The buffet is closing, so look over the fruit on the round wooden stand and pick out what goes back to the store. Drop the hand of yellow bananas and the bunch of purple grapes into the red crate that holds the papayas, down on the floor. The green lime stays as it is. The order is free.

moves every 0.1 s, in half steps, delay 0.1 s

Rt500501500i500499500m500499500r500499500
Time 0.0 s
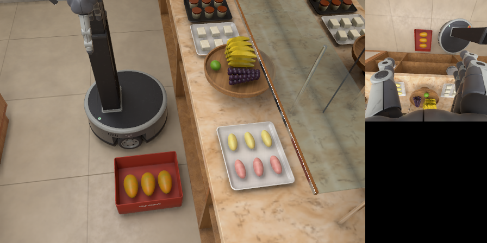C554 R428689486498600500485499599152t500408676i530590678m500590678r470590678e440596580

R515504505500500497500t500505500i500495500m500495500r500495500
R536510513500500494500
R557514519502500493500t500504500i500496500m500496500r500496500
R571516522502500490500t500503500i500496500m500496500r500496500
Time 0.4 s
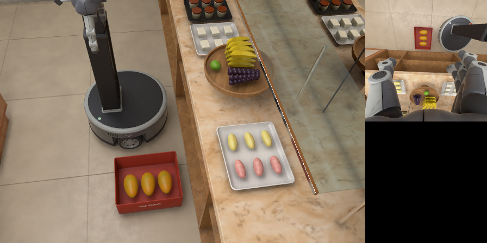C554 R435691488502600501485499599149t500413676i530585678m500585678r470585678e441596582

R582518523502500487500t500503500i500496500m500496500r500496500
R589520525502500487500t500503499
R596524529501500486500t500499500i500501500m500501500r500501500
R599526529502500485500t500508502i500496501m500496501r500496501
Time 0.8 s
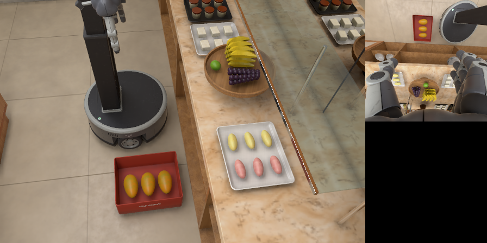C554 R456695494512599502485500599142t500416676i530581679m500581679r470581679e444594585

R598524528502500485500t500501500i500499500m500499500r500499500e507498505
R595524522502502485500t500509502i500496501m500496501r500496501e505500503
R594524523502502485500t500518503i500491502m500491502r500491502
R599522529501500486500t500503500i500499500m500499500r500499500
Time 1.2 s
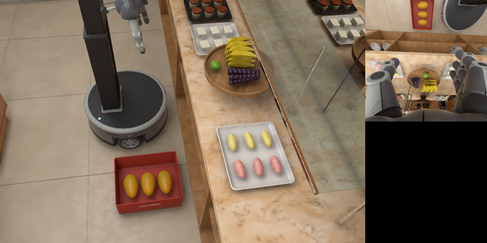C554 R477701499522597504486499599130t500424678i530577680m500577680r470577680e446594586

R602524532501500486500t500508501i500497500m500497500r500497500
R600524528501500486500t500489497i500506498m500506498r500506498
R599526524502500485500t500490497
R601528522502500485500
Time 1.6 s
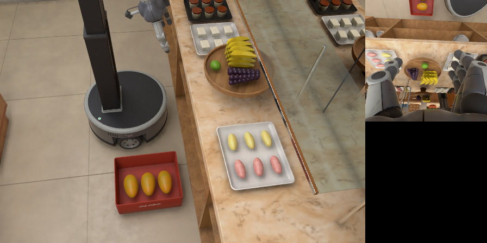C554 R500706506532594505486499599133t500422677i530578679m500578679r470578679e451595585

R599528524501500486500e518510487
R599528527501500486500e518510484
R595526528501500486500e523512487
R595524531501500486500e523512490
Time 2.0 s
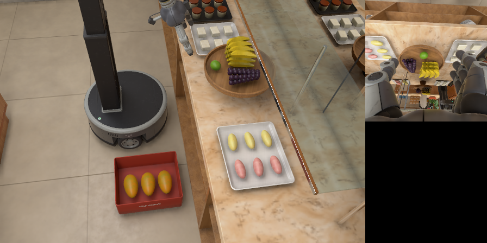C554 R523712511541591507486499599139t500418676i530580678m500580678r470580678e457598582

R595524533501502486500
R593524532501500486500
R593526532502500487500
R596524529502500487500
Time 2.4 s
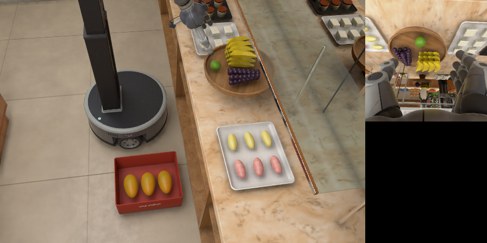C554 R546718519551586508486498599139t500418676i530580678m500580678r470580678e463602580

R592520525499502487500
R581516518499502487500e522520483
R566514516499500490500e517518480
R550512511500500492500
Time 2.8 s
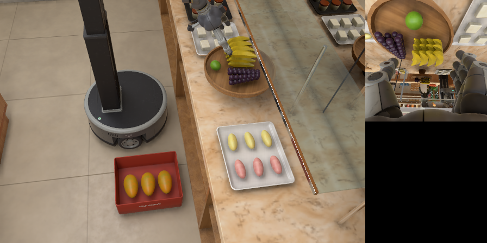C554 R564722524557582508487499599139t500418676i530580678m500580678r470580678e469606576

R534508507
R514502504
hold
hold
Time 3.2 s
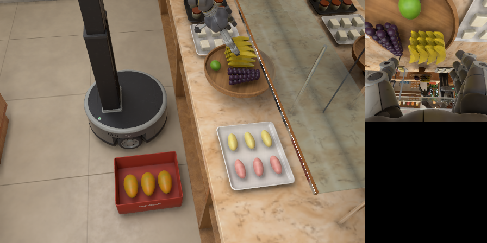C554 R566722524558581508487499599139t500418676i530580678m500580678r470580678e471607575

hold
hold
R513518502
R525536504500498500500
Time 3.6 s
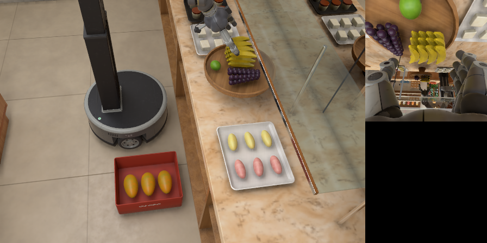C554 R567724525558581508487499599139t500418676i530580678m500580678r470580678e472608574

R534546505
R535546503500498500500
R535546506
R535544509499498499500
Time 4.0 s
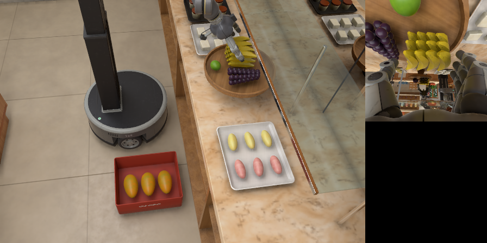C554 R575734526558581510485499599139t500418676i530580678m500580678r470580678e479616570

R531540507
R524534506
R519528507
R517522507
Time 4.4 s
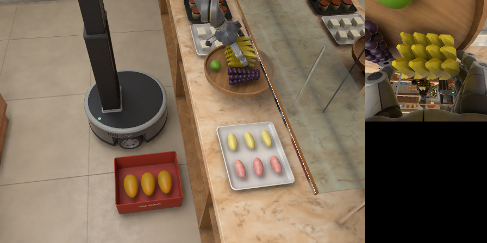C554 R581742527558581510484499599141t500416675i530580678m500580678r470580678e483621567

R510514505
Rt500502501
Rt500503502
Rt500504502
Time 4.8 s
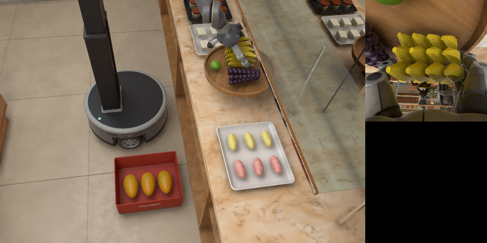C554 R582744527558581509485500599142t500415675i530580678m500580678r470580678e484622567

Rt500504501i500496500m500496500r500496500
Rt500502501m500495500
Ri500496500m500501500r500496500
Ri500501500m500502500r500496500
Ri500501500r500496500
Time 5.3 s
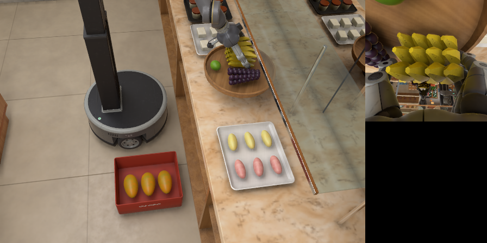C554 R582744527558581509485500599142t500414675i530577678m500579678r470575678e484622567

Rr500496500
Rr500496500
Rr500496500
Rr500496500
Rr500495500
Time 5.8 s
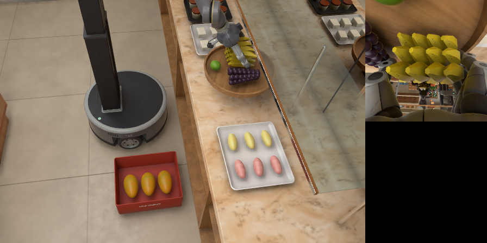C554 R582744527558581509485500599143t500414675i530578678m500580678r470569678e484622567

Rt500509502i500497501m500497501r500498501
Rt500523504i500490502m500490502r500491501
Rt500536504i500483502m500483503r500484501
R501502504t500538504i500480503m500481503r500480501
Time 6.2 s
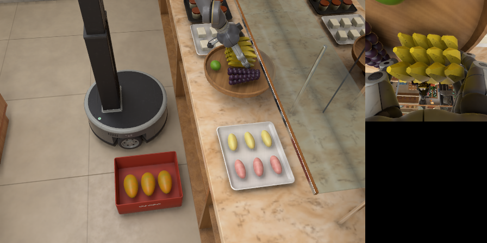C554 R582744527558581509484500599134t500420676i530577678m500577678r470569678e484622567

Rt500535503r500479501
Ri500480503
hold
hold
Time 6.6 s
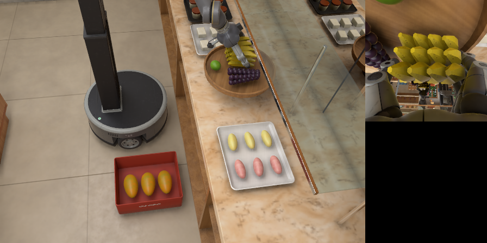C554 R582744527558581510484499599132t500421676i530577679m500576678r470569678e484623567

R493484501e489490502
R483464499e480476510
R475438493e473462521
R462422491500502500500e469454528
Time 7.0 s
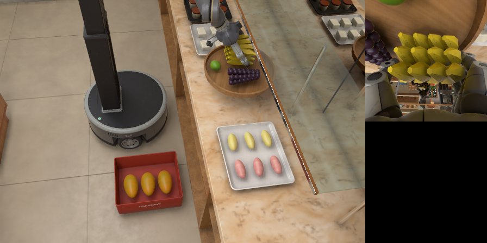C554 R579738527558581510484499599132t500421676i530577679m500576678r470569678e481618569

R445430487500506500500e462452526
R429448483499510501500e453454523
R412466474499516501500
R400476469500520500500
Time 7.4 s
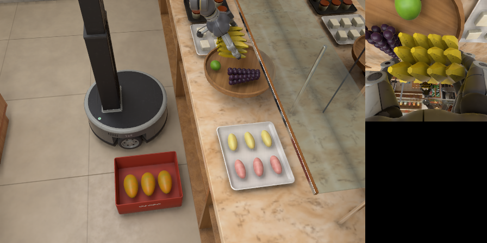C554 R565727523559581505493500600132t500421676i530577679m500576678r470569678e470608574

R394482469501522501500
R394488469501522501500
R396494468500522500500
R397500466499524501500e454480506
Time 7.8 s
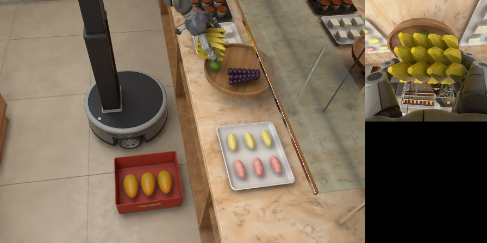C554 R542725515560580495510499599132t500421676i530577679m500576678r470569678e459602577

R396506465500524503500e457486503
R394510463500526503500
R396516462501528501500
R400520461500526500500
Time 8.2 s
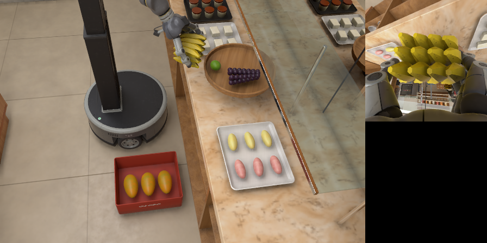C554 R519728506557580483530499595132t500421676i530577679m500576678r470569678e451599577

R404532460499528501500
R412538458500528503500
R420534459500528503500e478514469
R427530461500526503500e477514472
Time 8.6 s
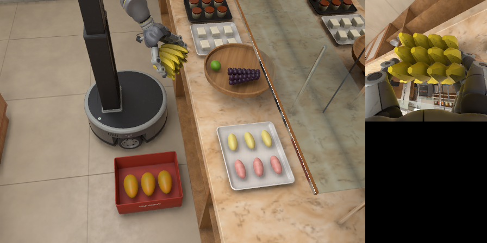C554 R499736496552581471550499587132t500421676i530577679m500576678r470569678e445602571

R434526468499522501500e486514478
R447524480499518501500e491514481
R471512491e495508491
hold
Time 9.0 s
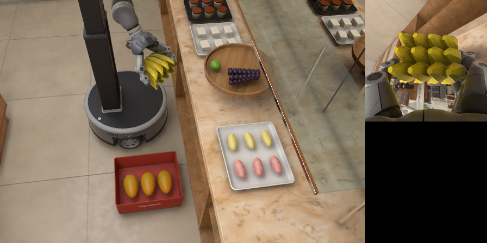C554 R488742490548581465560499580132t500421676i530576679m500576678r470569678e443604567

R499494501
hold
hold
hold
R500498503
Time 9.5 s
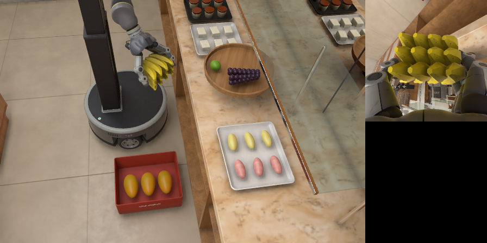C554 R488742490547581465560499580132t500421676i530576679m500576678r470569678e443604567

R498504504e500506506
R497514503e501518507
R499524501e500528506
R500534503e500536503
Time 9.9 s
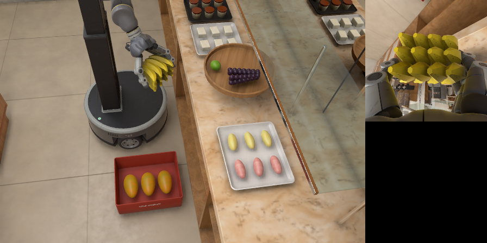C554 R488746490547581465560499580132t500421676i530576679m500576678r470569678e443608567

R500544503e501542499
R499548501e502544496
R499540501e501540501
R499536501e500538503
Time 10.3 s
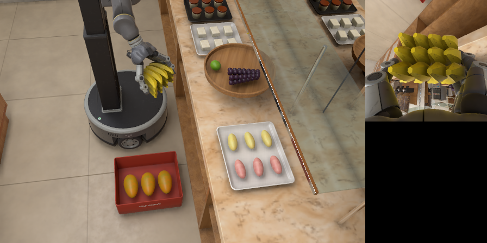C554 R488757490547581465560499580132t500421676i530576679m500576678r470569678e443619566

R498532504e500536506
R498534504e500536506
R499534501501502501500e500536506
R499536501e501538504
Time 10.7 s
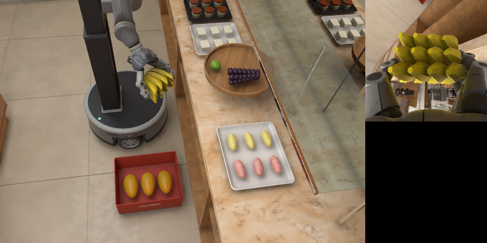C554 R488767490547581465561499579132t500421676i530576679m500576678r470569678e443627566

R499536501e500538503
R500534503e500536503
R499530501e500534506
R497532503e501536504
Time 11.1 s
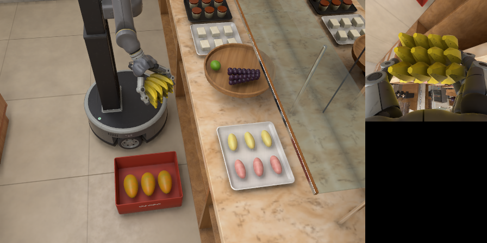C554 R488776490547581465561499579132t500421676i530576679m500576678r470569678e443636566

R497532503e500536506
R500536503e500538503
R500536503e500538503
R499534501e501536504
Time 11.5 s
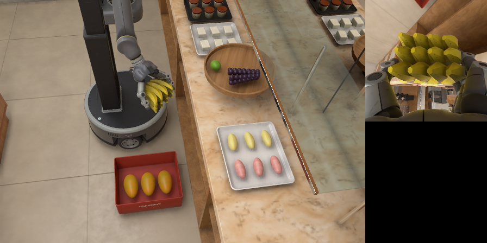C554 R488784490547581465561499579132t500421676i530576679m500576678r470569678e443645566

R499532501e500536506
R499534501e500538506
R500534503e500538506
R500528503e500534508
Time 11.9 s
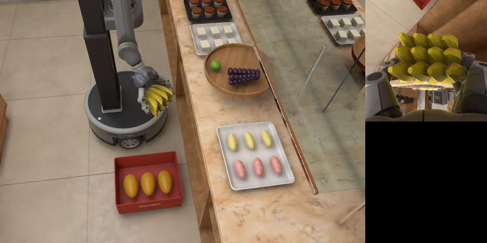C554 R488793490547581465561499579132t500421676i530576679m500576678r470569678e443654566

R499520501e499528511
R497510503e500518506
Re501506501
hold
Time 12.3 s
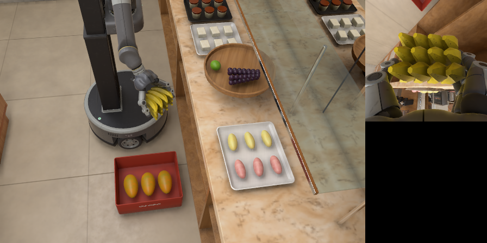C554 R488796490547581465561499579132t500421676i530576679m500576678r470569678e443658567

hold
hold
hold
R499496501
R499504501e501506504
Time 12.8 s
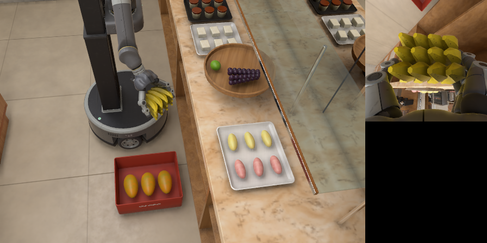C554 R488796490547581465561499579132t500421676i530576679m500576678r470569678e443658567

R499514501e500518506
R500524503e500528506
R500532503e501534504
R499540501e501540499
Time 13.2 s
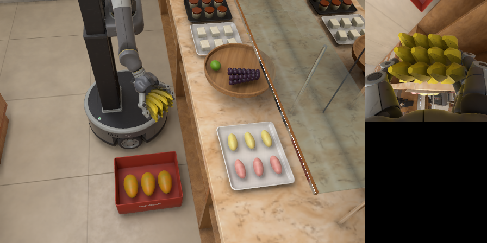C554 R488804490547581465561499579132t500421676i530576679m500576678r470569678e443664567

R499546501e500542494
R499540501e501540499
R499534501e501536504
R498534504e500536506
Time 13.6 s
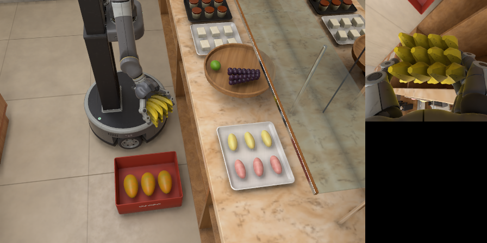C554 R488813490547581465561499579132t500421676i530576679m500576678r470569678e443673566

R498536504e500538503
R499534501e500536503
R499530501e500534506
R499534501e500536503
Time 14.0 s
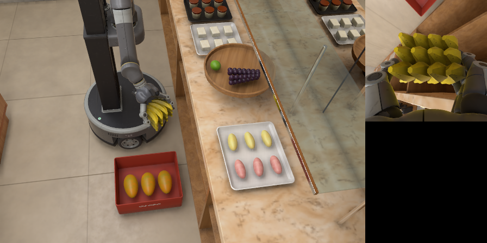C554 R488821490547581465561499579132t500421676i530576679m500576678r470569678e443682566

R499534501e500536503
R499532501e500536506
R500534503e500536506
R500536503e500538503
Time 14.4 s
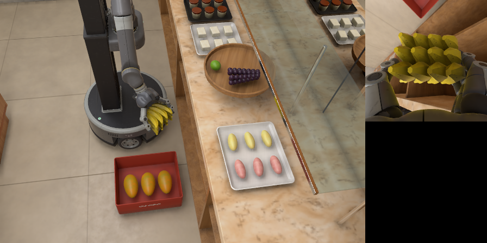C554 R488830490547581465561499579132t500421676i530576679m500576678r470569678e443691566

R499536501e500538503
R499534501e501536504
R499532501e500536506
R499534501e501538504
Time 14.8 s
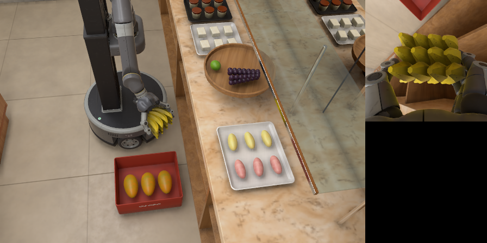C554 R488839490547581465561499579132t500421676i530576679m500576678r470569678e443700566

R497536503e501538504
R500534503e500536506
R500530503e498536507
R499524501e499532511
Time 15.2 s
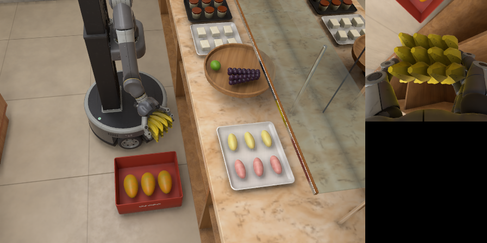C554 R488847490547581465561499579132t500421676i530576679m500576678r470569678e443708566

R499514501e499522511
R499504501e500512503
Re501502499
hold
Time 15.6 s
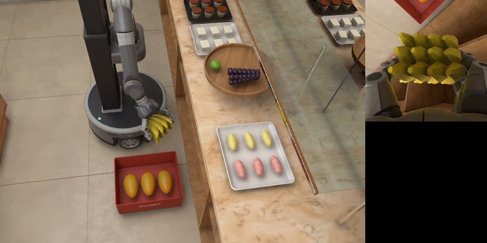C554 R488850490547581465561499579132t500421676i530576679m500576678r470569678e443712567

hold
hold
R489518497499504501500
R476542492499510501500
R467558487500514500500
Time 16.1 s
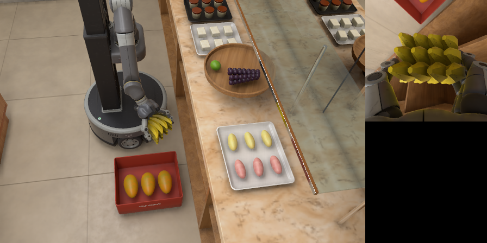C554 R485855489546581463564499577132t500421676i530576679m500576678r470569678e443714564

R461564487500516500500t500533503m500482503
R453572486500518503500
R450578486500520503500
R447582483500522500500
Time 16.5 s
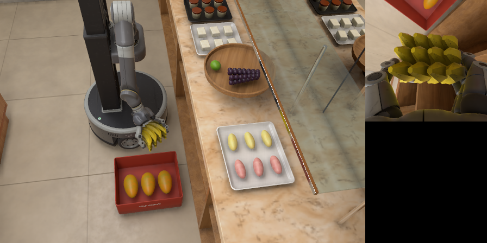C554 R477869485541581458572499569132t500421676i530576679m500576678r470569678e447725552

R444584480500524500500
R442586480499524501500
R440586484500522503500e510580451
R441586483500522503500e505582455
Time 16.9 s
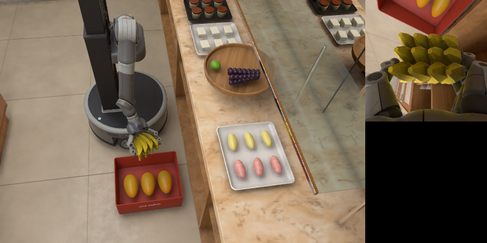C554 R463891480533581451584499554132t500421676i530576679m500576678r470569678e450742540

R443586481500524503500e509586459
R446588484500526503500e510588464
R445588487499528501500e510590469
R462594494499522501500e514598474
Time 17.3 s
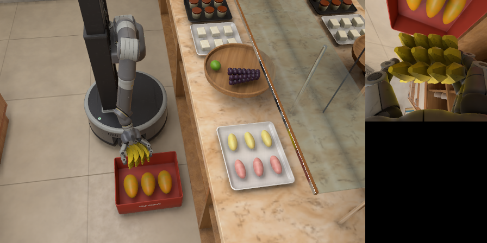C554 R451912475523581445593499538132t500421676i530576679m500576678r470569678e451762532

R482602500501514501500e517604480
R494606505501510501500
R498604507
R500600503500504503500
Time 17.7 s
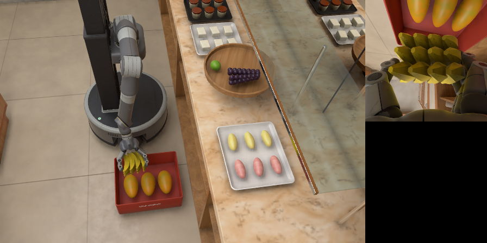C554 R448933475519581444595499531132t500421676i530576679m500576678r470569678e453785528

R500596497501506501500
R501590499500506500500
R499584501
R497574505501504501500
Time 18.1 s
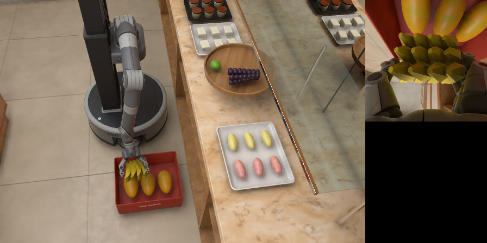C554 R448955474517581443596499527132t500421676i530576679m500576678r470569678e453807529

R497562505
R501550504
R501540501
R500530500
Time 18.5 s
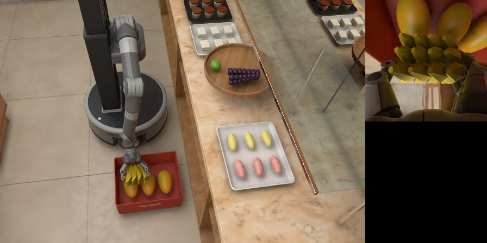C554 R448970475516581443597499526132t500421676i530576679m500576678r470569678e451820532

R499524501
R500512503
hold
hold
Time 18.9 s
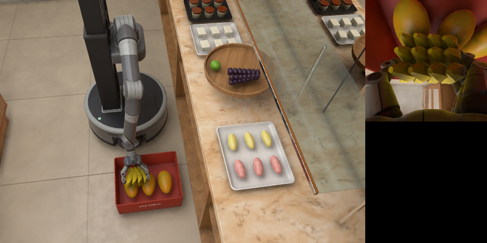C554 R448975475516581443597499526132t500421676i530576679m500576678r470569678e450824533

hold
R500498500500502500500t500524503i500486502m500486503r500484501
Rt500508502i500495501m500495502r500495501
R500496500500500500500t500499500i500501500m500501500r500501500
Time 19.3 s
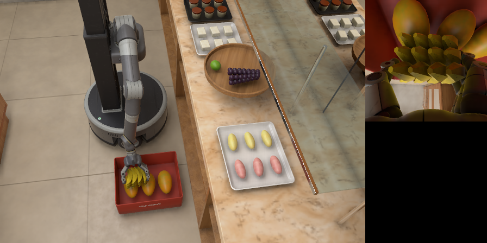C554 R448975475515581443597499525133t500420675i530576679m500577678r470569678e450824534

R500496500t500499500i500502500m500502500r500502500
Rt500498500i500503500m500502500r500503500
Rt500497501i500504500m500502501r500504500
Rt500496502i500508500m500506501r500515500
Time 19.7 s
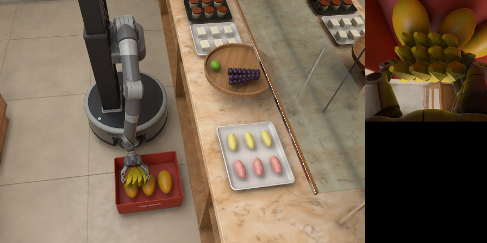C554 R448975474516581443597499525142t500417675i530580678m500582678r470572678e450824533

Rt500494501i500505500m500507501
Rt500497500
Rm500501501r500502500
Rm500498501
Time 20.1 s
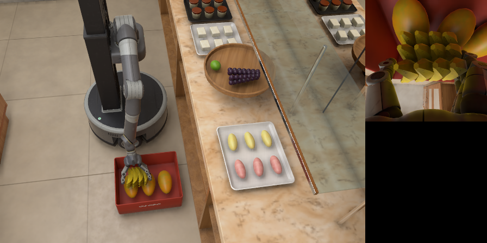C554 R448975474515581443597499525152t500413676i530585678m500591677r470586678e451824533

Rm500497501
Rm500495501
hold
Rm500495501
hold
R500496500m500496501
R500488500e500488500
R499480499m500497501e500480500
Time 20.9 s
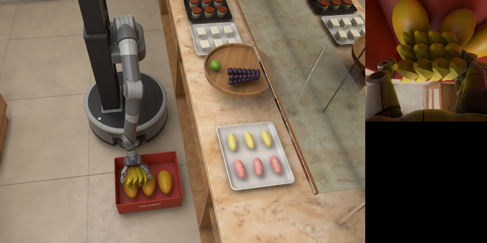C554 R448974475515581443597499525152t500412676i530585678m500587678r470586678e451823533

R500474500e499474501
R500466503m500500499e499466501
R500458500m500501499e500458500
R500454500e501454499
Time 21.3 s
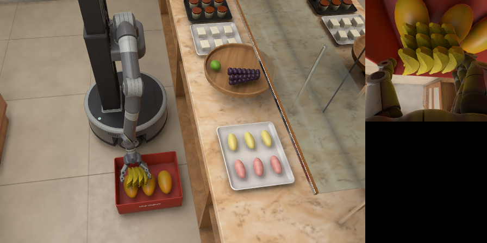C554 R448966475516581443597499525149t500412676i530585678m500585678r470586678e451815533

R500448500m500501500e502446496
R500452500e500452497
R500458500e500458500
R500460500e500460500
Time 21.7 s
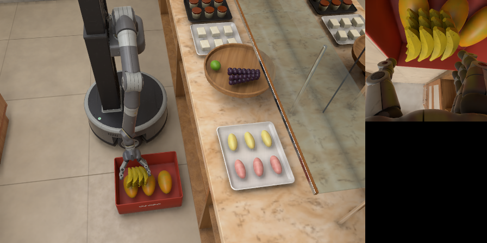C554 R448956475516581443597499525151t500412676i530585678m500586678r470586678e451804533

R500462500e500462500
R500462500e500462500
R500462500e500462500
R500462500e500464500
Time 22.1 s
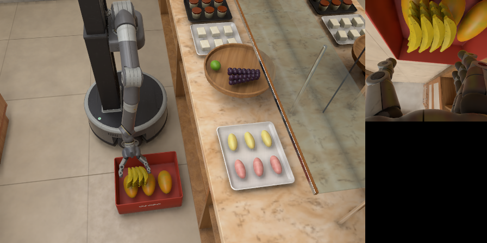C554 R448947474516581443597499525150t500412676i530585678m500586678r470586678e451796533

R500464500e500464500
R500462500e500464500
R500462500e500462500
R500462500e500462500
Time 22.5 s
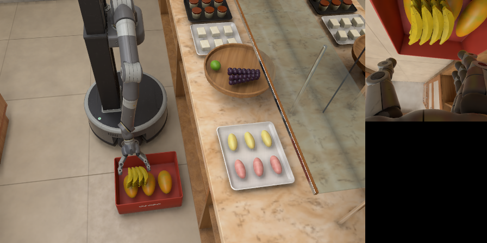C554 R448939475516581443597499525150t500412676i530585678m500586678r470586678e451787533

R500464500e500464500
R500466500e499466501
R500462500e500462500
R500460500e500460500
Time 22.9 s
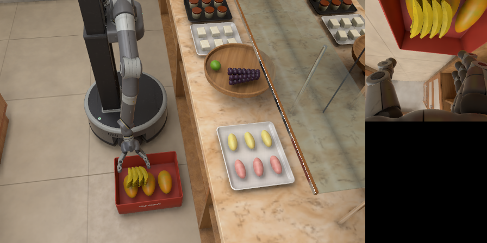C554 R448931475516581443597499525150t500412676i530585678m500586678r470586678e451779533

R500458500e500458500
R500460500e500462500
R500464500e500464500
R500466500e500466500
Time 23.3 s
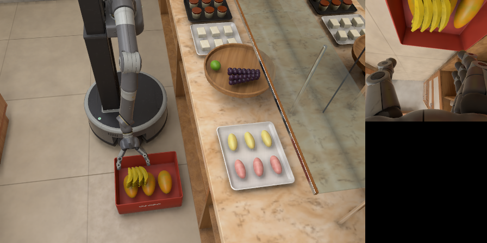C554 R448921475516581443597499525150t500412676i530585678m500586678r470586678e451771533

R500466500e500466500
R500466500e500466500
R500464500e500464500
R500462500e500464500
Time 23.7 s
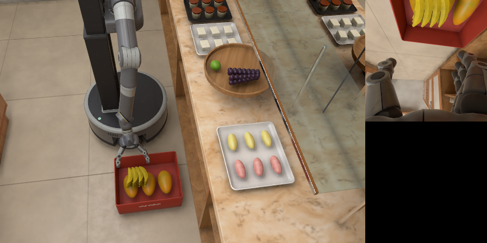C554 R448915475516581443597499525150t500412676i530585678m500586678r470586678e451763533

R500462500e500462500
R500464500e500464500
R500466500e500466500
R500468500e499468501
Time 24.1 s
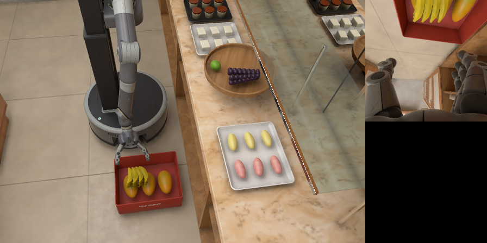C554 R448906475516581443597499525150t500412676i530585678m500586678r470586678e451755533

R500464500e499464501
R500464500e500464503
R500470500e498470504
R500480503e500480503
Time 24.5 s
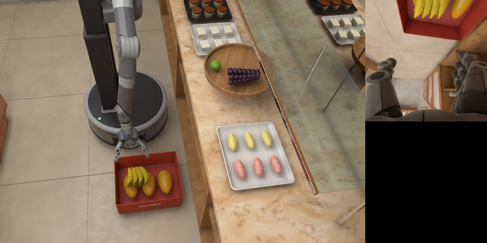C554 R448899474516581443597499525150t500412676i530585678m500586678r470586678e451748533

R500486500e500486500
R500492500
hold
R500498500
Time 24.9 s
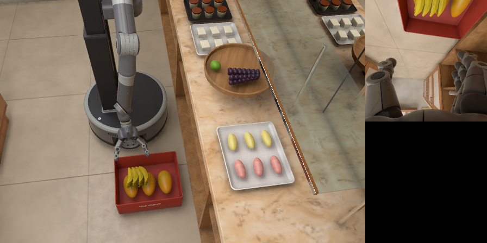C554 R448897475516581443597499525150t500412676i530585678m500586678r470586678e451746533

hold
hold
R505476503500494500500t500504500i500498500m500496500r500497500
R511450503500490500500t500512500i500489500m500488500r500489500
R515432502500486500500t500512500m500488500r500489500
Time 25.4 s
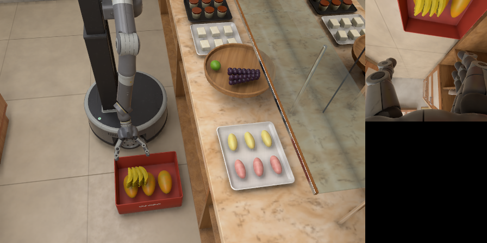C554 R449893475517581443596499528145t500414676i530584679m500583678r470584679e452740532

R521426503500482500500t500509500i500490500m500489500r500490500
R524416500499480499500t500506500i500490500m500489500r500490500
R525408501499478499500t500505500i500490500m500490500r500490500
R525402501501476499500t500506500i500491500m500495500r500491500
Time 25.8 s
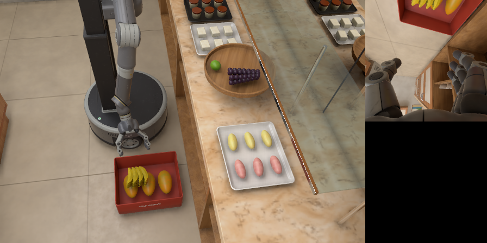C554 R454875476525580446591500541119t500426676i530569679m500568678r470570679e453722528

R527398503501476499500t500507500i500497500m500497500r500497500
R528396504500476497500t500501500i500501500m500499500r500501500
R529396506500476497500t500505501i500496500m500494500r500496500
R527398506499476499500t500501499i500498499m500499500r500498499
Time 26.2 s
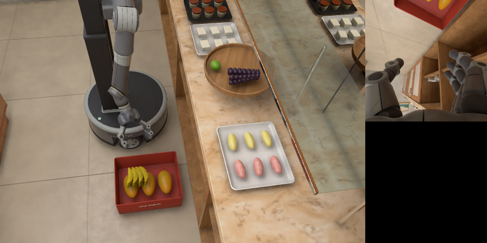C554 R460853477534580451583499556110t500430677i530564679m500563678r470565679e452700529

R527400506499476499500t500504500i500499500m500498500r500499500
R530400503501474499500t500517499i500493500m500493500r500494500
R531400502501474499500t500502500i500501500m500501500r500501500
R530396500500476497500r500501500
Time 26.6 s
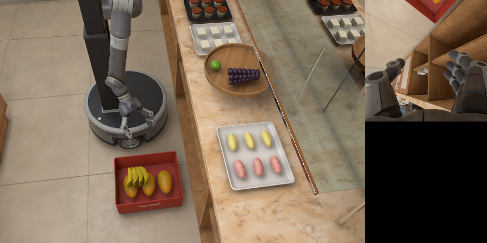C554 R467830478543580458571499571095t500440676i530559678m500558678r470560678e450679533

R527394500500476497500
R526394499501476499500
R526396499500476500500
R524396500499476499500
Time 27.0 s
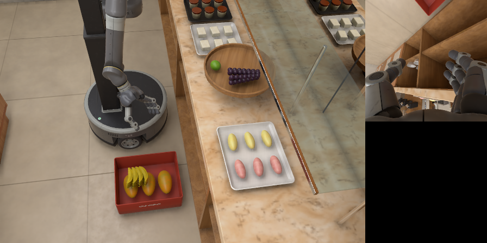C554 R474804479551579466555500583103t500435676i530563678m500562678r470562678e448661542

R523400501501476499500
R528400502501476499500
R539398505501476499500
R548400508501478499500
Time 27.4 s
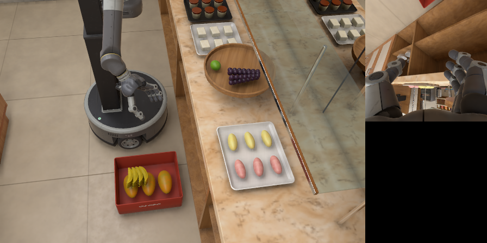C554 R479785480556579475542499591104t500435676i530563678m500562678r470562678e448647553

R553404508500480500500
R556410509500482500500
R556416509501484499500e506466540
R560420510501484499500
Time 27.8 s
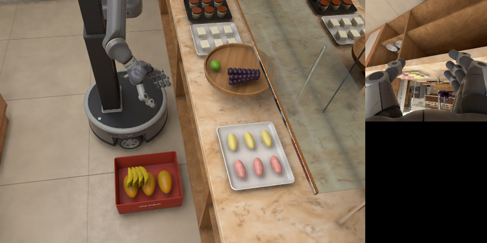C554 R491764483559579483529500596104t500435676i530563678m500562678r470562678e451638564

R566422508500486500500
R573426510500488500500
R579428513501488499500
R584436513501490499500
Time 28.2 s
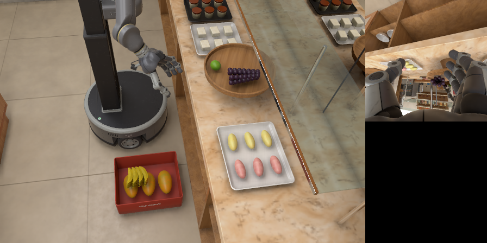C554 R506747485560579489519499598104t500435676i530563678m500562678r470562678e455633572

R590444513499490499500
R596454511499490499500
R596462508500492500500
R596470511500494500500e527506503
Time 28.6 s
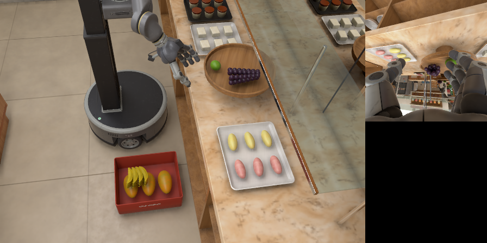C554 R526735488561579493512499599104t500435676i530563678m500562678r470562678e462633575

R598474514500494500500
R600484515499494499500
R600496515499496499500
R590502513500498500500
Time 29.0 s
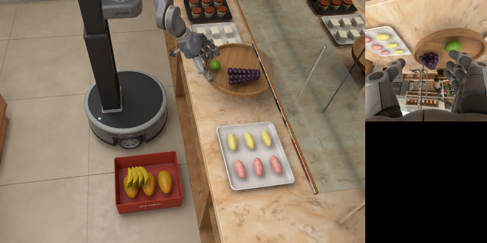C554 R548731491561579496507499600104t500435676i530563678m500562678r470562678e470636575

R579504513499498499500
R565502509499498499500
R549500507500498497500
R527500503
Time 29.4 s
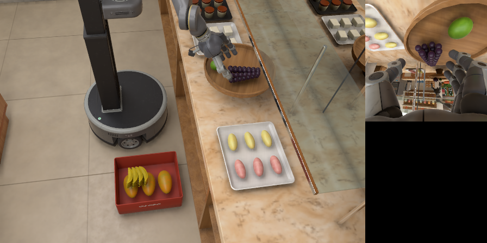C554 R565731493561579498505499600104t500435676i530563678m500562678r470562678e477640575

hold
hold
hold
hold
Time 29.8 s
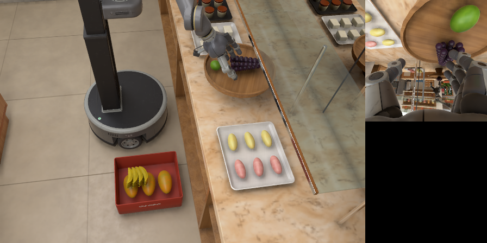C554 R567731493562578498505499600104t500435676i530563678m500562678r470562678e477641575

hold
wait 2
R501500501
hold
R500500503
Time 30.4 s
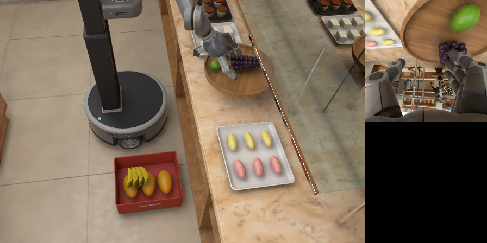C554 R567731494562578498505499600104t500435676i530563678m500562678r470562678e477641575

R502498517
R507496534500502500500
R511492552499504501500
R515490559499504501500
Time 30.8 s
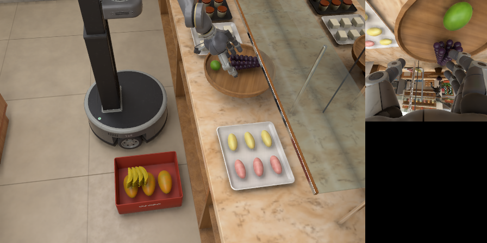C554 R568731500562578497506499600104t500435676i530563678m500562678r470562678e477637580

R516492566500506500500e507476556
R519496566501506501500e522482566
R531514550e532500544
R541536525e535516512
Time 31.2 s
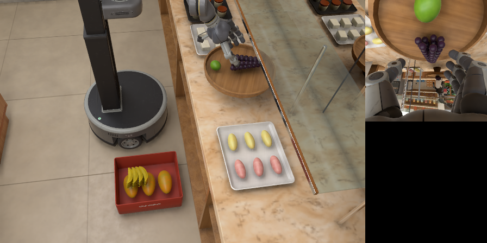C554 R575732514561579494510499599104t500435676i530563678m500562678r470562678e481634591

R541548504500500500500
R537546496
R531538499
R527532500
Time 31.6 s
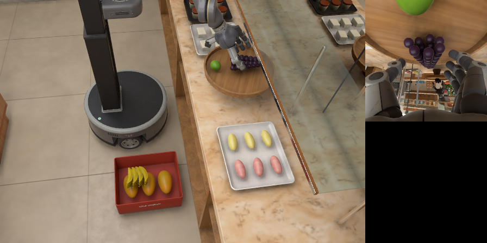C554 R582742514561579495510499600104t500435676i530563678m500562678r470562678e488640589

R521528500
R517522501
R510512499
R503504500
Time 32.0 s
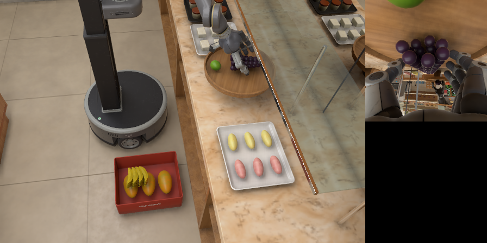C554 R586746514561579495510499600104t500435676i530563678m500562678r470562678e491643587

hold
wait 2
Rt500504500i500497500m500497500r500497500
Rt500506500i500495500m500495500r500496500
Rr500496500
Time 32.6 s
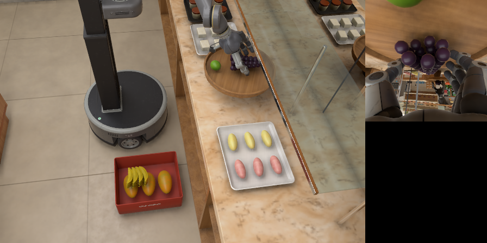C554 R586746514561579494510499600101t500437676i530561678m500561678r470561678e491643587

Ri500495500m500495500r500496500
Ri500495500m500495500r500496500
Ri500495500m500495500r500496500
Rt500502500i500495500m500495500r500495500
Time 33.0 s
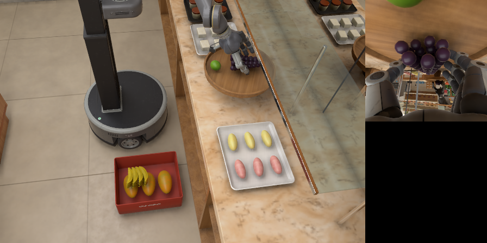C554 R586746514561579494510499599091t500441676i530555678m500555678r470557678e491643587

Rt500503500i500495500m500495500r500495500
Rt500504500i500495500m500495500r500495500
Ri500495500m500495500r500495500
Rt500503500i500495500m500495500r500495500
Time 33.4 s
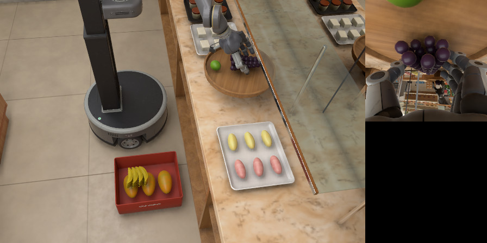C554 R586746514561579494510499599083t500443676i530550678m500549678r470551678e491643587

Rt500504500i500495500m500495500r500495500
Rt500504500i500495500m500495500r500495500
Rt500504500i500495500m500495500r500495500
Rt500504500i500495500m500495500r500495500
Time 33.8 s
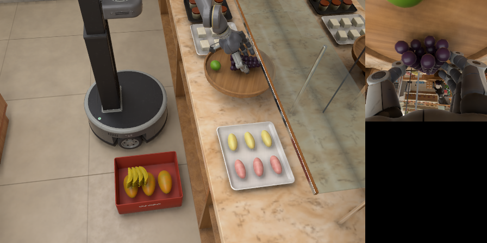C554 R586746514561579494510499599073t500447676i530544678m500544678r470545678e491643587

Rt500504500i500495500m500499500r500495500
Rt500505500i500495500r500495500
Rt500505500i500499500m500501500r500495500
Rt500505500r500494500
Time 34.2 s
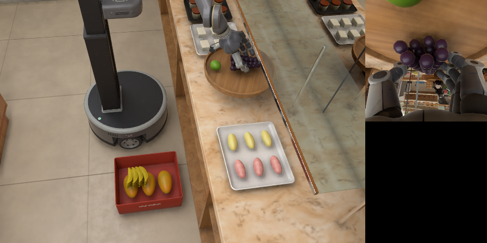C554 R586746514561579494510499600067t500451676i530539678m500542678r470540678e491643587

Rt500505500i500501500r500499500
Rt500505500
Rt500505500
Rt500506500
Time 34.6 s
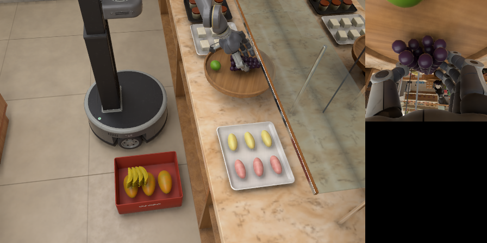C554 R586746514561579494510499599062t500457677i530540678m500542678r470539679e491643587

Rt500510498i500494499m500494499r500494499
Rt500521494i500488498m500488498r500487497
Rt500531489i500482496m500483496r500480495
hold
Rt500531490i500480496m500483497r500478495
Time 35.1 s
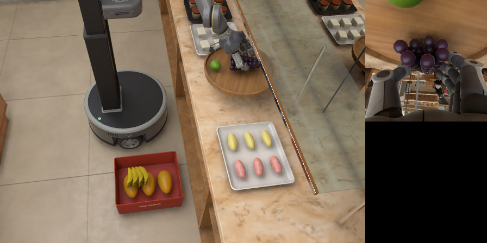C554 R586746514561579495510499600054t500462675i530539678m500539678r470538678e491643587

Rt500530490
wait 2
R493482498
R486464496
R478444496e490480525
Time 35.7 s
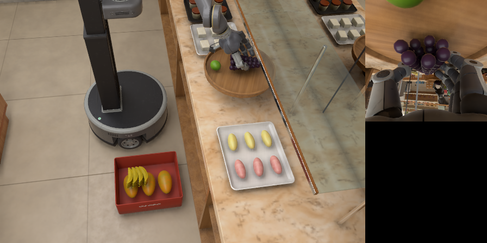C554 R585743513562579494510499600053t500462675i530538678m500538678r470537678e490641588

R470436497e490478533
R455442492e476472521
R433456485501502499500e461470508
R412468477500502497500
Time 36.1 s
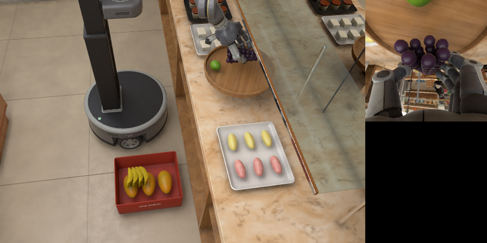C554 R574730511562578494511499599053t500462675i530538678m500538678r470537678e484635593

R402478478500500497500
R395486473500500497500
R393494467500502497500
R393494465500502497500
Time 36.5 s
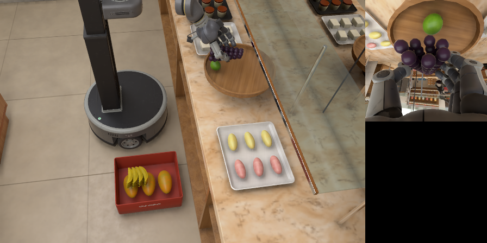C554 R554727506564577493512500599053t500462675i530538678m500538678r470537678e473630592

R394494466
R394502466501502499500
R393512465
R393524465500504500500
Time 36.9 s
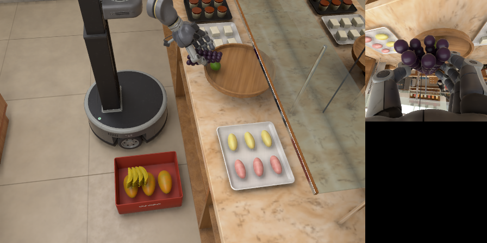C554 R531727498565575492513499599053t500462675i530538678m500538678r470537678e466628587

R394532466499504499500
R400538466500504497500e477512456
R406540464501504499500e478516452
R410538465501504501500
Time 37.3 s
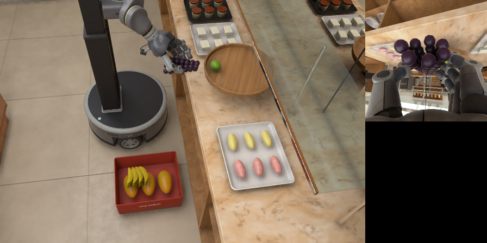C554 R505736490566574490516499599053t500462675i530538678m500538678r470537678e461631578

R414532470499504501500
R428524476499504501500
R440518481500504500500
R468510488
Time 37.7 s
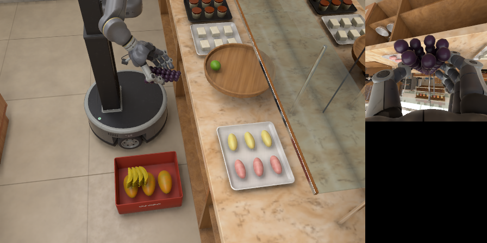C554 R490742484566574488519499598053t500462675i530538678m500538678r470537678e457634571

R490504498
hold
hold
hold
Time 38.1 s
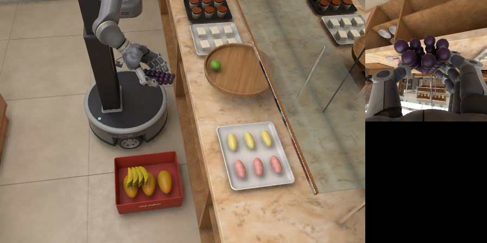C554 R488743483566574488519499598053t500462675i530538678m500538678r470537678e457635570

R500502500
R500508500e499510501
R500516500e497520503
R499524501e497526503
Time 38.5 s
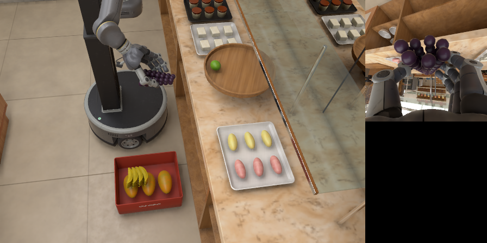C554 R488745483566574488519499598053t500462675i530538678m500538678r470537678e457637570

R499530501e499532501
R500538500e500538500
R500544500e501542499
R499548501e502544496
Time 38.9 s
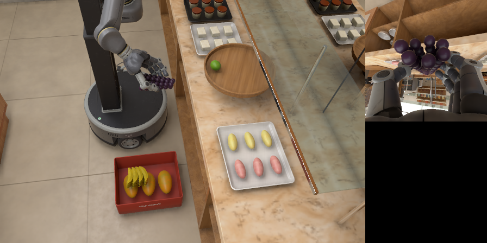C554 R488753483566574488519499598053t500462675i530538678m500538678r470537678e457645570

R499546501e500542497
R500538500e500540500
R500536500e500538503
R499536501e500540503
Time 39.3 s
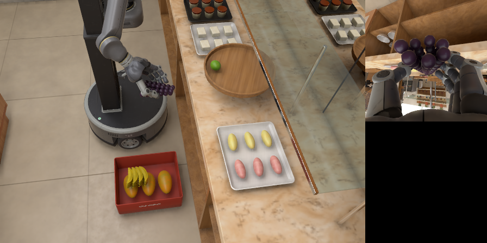C554 R488764483566574488519499598053t500462675i530538678m500538678r470537678e457655569

R499538501t500529491i500479495m500483496r500479495e500540503
R500540500e500540500
R500538500e500538500
R500536500e499538501
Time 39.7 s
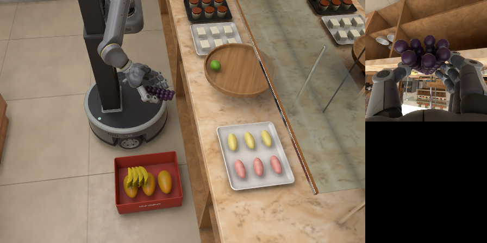C554 R488772483566574488519499598053t500462675i530538678m500538678r470537678e457664569

R499538501e500540500
R499538501e501540501
R500540500e500540500
R500538500e500540500
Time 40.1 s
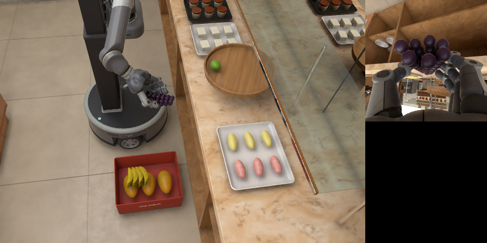C554 R488781483566574488519499598053t500462675i530538678m500538678r470537678e457673569

R499536501e500538503
R499534501e500538503
R499538501e500540500
R500538500e500540500
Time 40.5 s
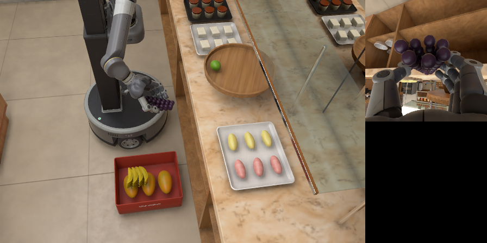C554 R488790483566574488519499598053t500462675i530538678m500538678r470537678e457682569

R500540500e500540500
R500538500e499540501
R499538501e499540501
R499538501e499540501
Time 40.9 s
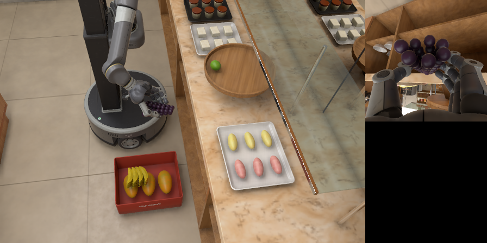C554 R488799483566574488519499598053t500462675i530538678m500538678r470537678e457691569

R500540500e500542500
R500540500e500542500
R500538500e500540500
R499538501e500538500
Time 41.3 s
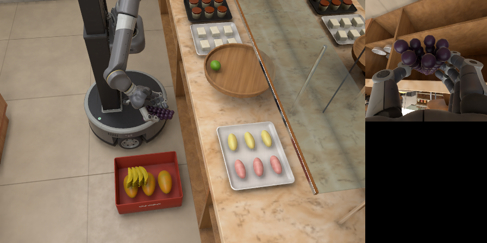C554 R488808483566574488519499598053t500462675i530538678m500538678r470537678e457700569

R499536501e500538500
R500536500e500538503
R500538500e499540501
R500536500e500540503
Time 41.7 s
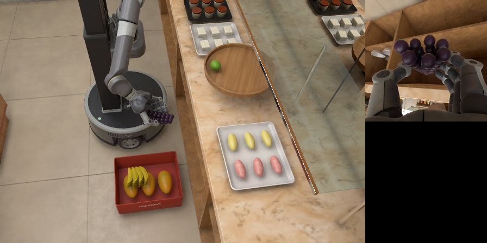C554 R488817483566574488519499598053t500462675i530538678m500538678r470537678e457709569

R499530501e500538506
R499524501e498532507
R500516500e499522501
R500510500e500510500
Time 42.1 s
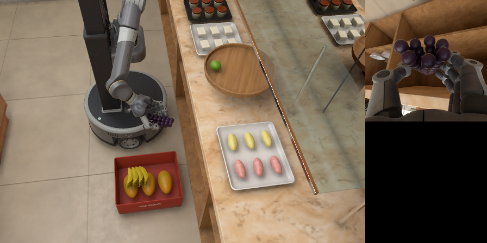C554 R488824483566574487520499598053t500462675i530538678m500538678r470537678e457716570

hold
hold
hold
R500524503501506501500
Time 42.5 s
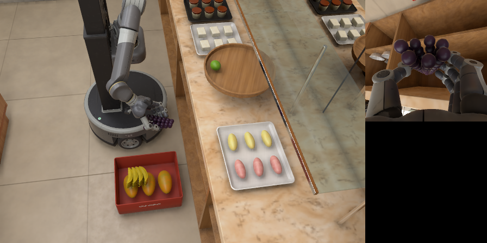C554 R488824483566574488519499598053t500462675i530538678m500538678r470537678e457716570

R500550503501510501500
R501564501501512501500
R501572501503516503500
R500586503504518504500
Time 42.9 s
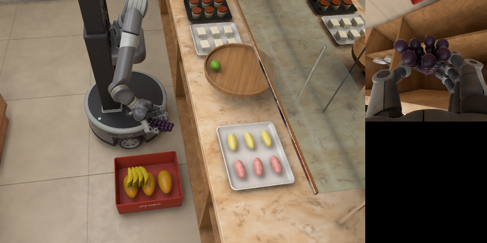C554 R488836483564575484527498596053t500462675i530538678m500538678r470537678e461720566

R500596503503520506500
R497600503501522504500
R497602503503522503500
R497606500504522504500
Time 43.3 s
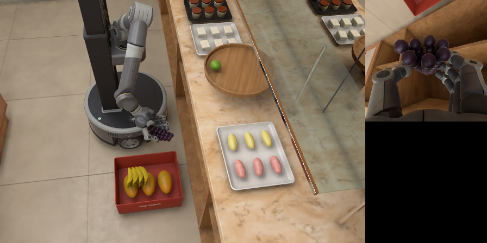C554 R488857483559577476541497591053t500462675i530538678m500538678r470537678e467730558

R497608497503522506500
R500606497503522506500e532566463
R501604499503522506500
R503602503503522506500
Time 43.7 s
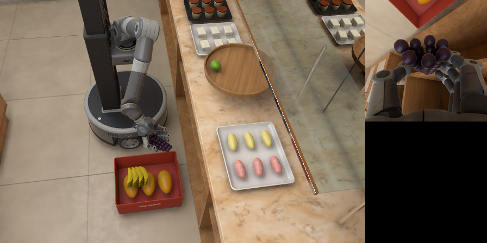C554 R487884482551580469557496582053t500462675i530538678m500538678r470537678e474745549

R505602506503522506500
R500602503503522506500
R497602500503522506500
R496604501503522503500
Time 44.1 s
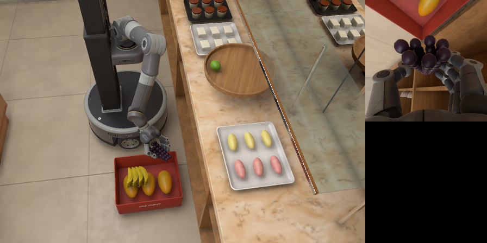C554 R487908482542583463570496571053t500462675i530538678m500538678r470537678e482763545

R494606503503522503500
R494606500503522506500
R499604499503522506500
R500602497503522506500
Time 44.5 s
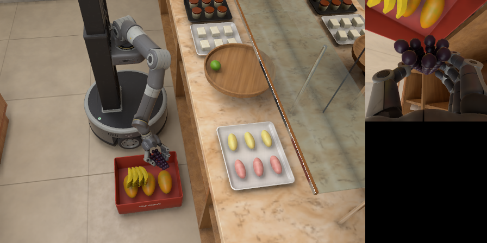C554 R486932482533585459581496559053t500462675i530538678m500538678r470537678e487784543

R500602497501522504500
R500600497503520503500
R497598500504520504500
R499590501503520506500
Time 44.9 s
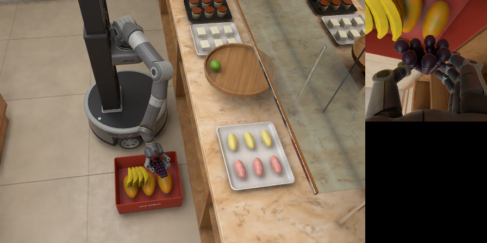C554 R485952480526587457588497547053t500462675i530538678m500538678r470536678e488804543

R501582504501518504500
R504568502501514501500t500529492i500479494m500483495
R505558503501512501500
R504548502e500552518
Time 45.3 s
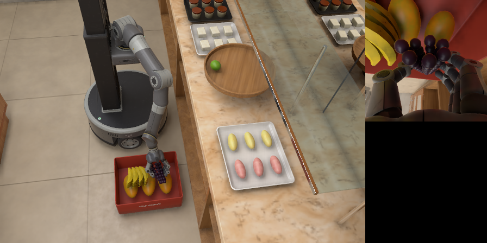C554 R485970481518588456593499536053t500461676i530538678m500537678r470536678e487820547

R501542501
R500532500
R501526501
R500522506i500481495m500486497r500483496
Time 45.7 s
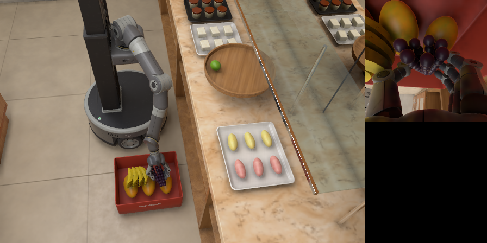C554 R486977480518587455594498534053t500460676i530537677m500536677r470534677e486827549

R498520507t500534489i500483497
R498520507504500504500
hold
hold
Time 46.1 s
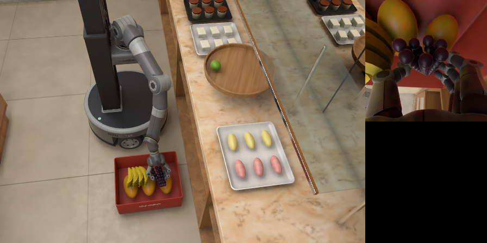C554 R486978480518587455594498534053t500459676i530537677m500536676r470534677e485827548

R498522507t500526493i500487498m500490499r500487498
Rt500509499i500495500m500496500r500496500
Rt500499500i500501500m500501500r500501500
R498520507501500504500t500498500i500502500m500502500r500502500
R500508500t500498500i500503500m500503500r500503500
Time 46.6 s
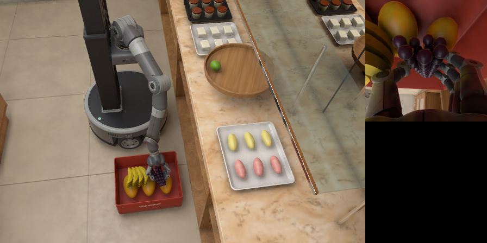C554 R485980481517588456594499533058t500456676i530538678m500537677r470536677e485828549

Rt500497500i500504500m500504500r500504500
Rt500491500i500511500m500511501r500512501
Rt500490499i500513500
R499504501t500490499i500513501r500509501
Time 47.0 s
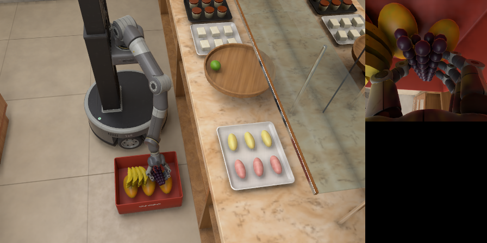C554 R486980481516588456594500534069t500452676i530543677m500544677r470543678e485829549

Ri500511500
R500500503i500508501m500502500
R497484505
R497466508t500499500
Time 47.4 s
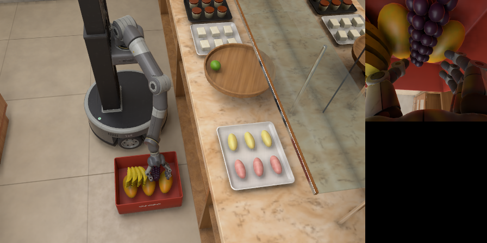C554 R485979482516588456594499533082t500444675i530555678m500549678r470549678e486827549

R497450511t500502500i500496500
R496442514t500504501i500494500
R495436515500498500500
R494432514501496501500t500503500
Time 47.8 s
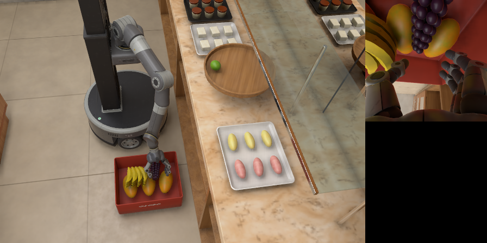C554 R484968484517588456594499534080t500446676i530552678m500549678r470549678e491814548

R494424511503494500500
R497414508504490502500e505412490
R496402504504486502500
R493396501504486502500
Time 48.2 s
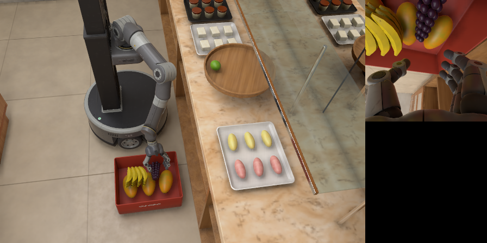C554 R483950487519589458592500540078t500448676i530550678m500549678r470549678e493795546

R491402502504488502500
R496416504504488502500
R497430503504488502500
R497444503503492500500
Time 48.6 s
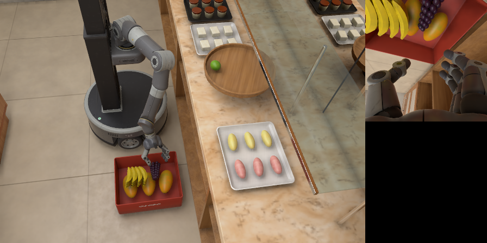C554 R482930488521590462588500548078t500448676i530550678m500549678r470549678e488775545

R499470501503496500500
R500492500
hold
hold
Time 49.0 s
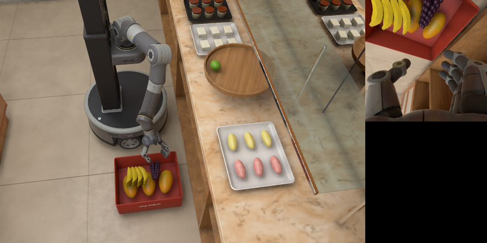C554 R482924488522591464586499551078t500448676i530550678m500549678r470549678e486770545

hold
hold
hold
hold
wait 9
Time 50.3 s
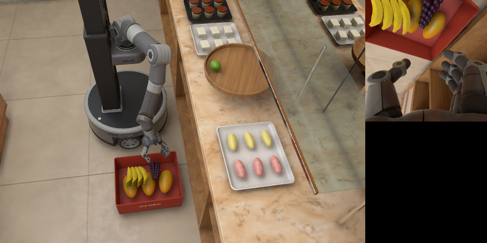C554 R482924488522591464586499551078t500448676i530550678m500549678r470549678e486770545

done
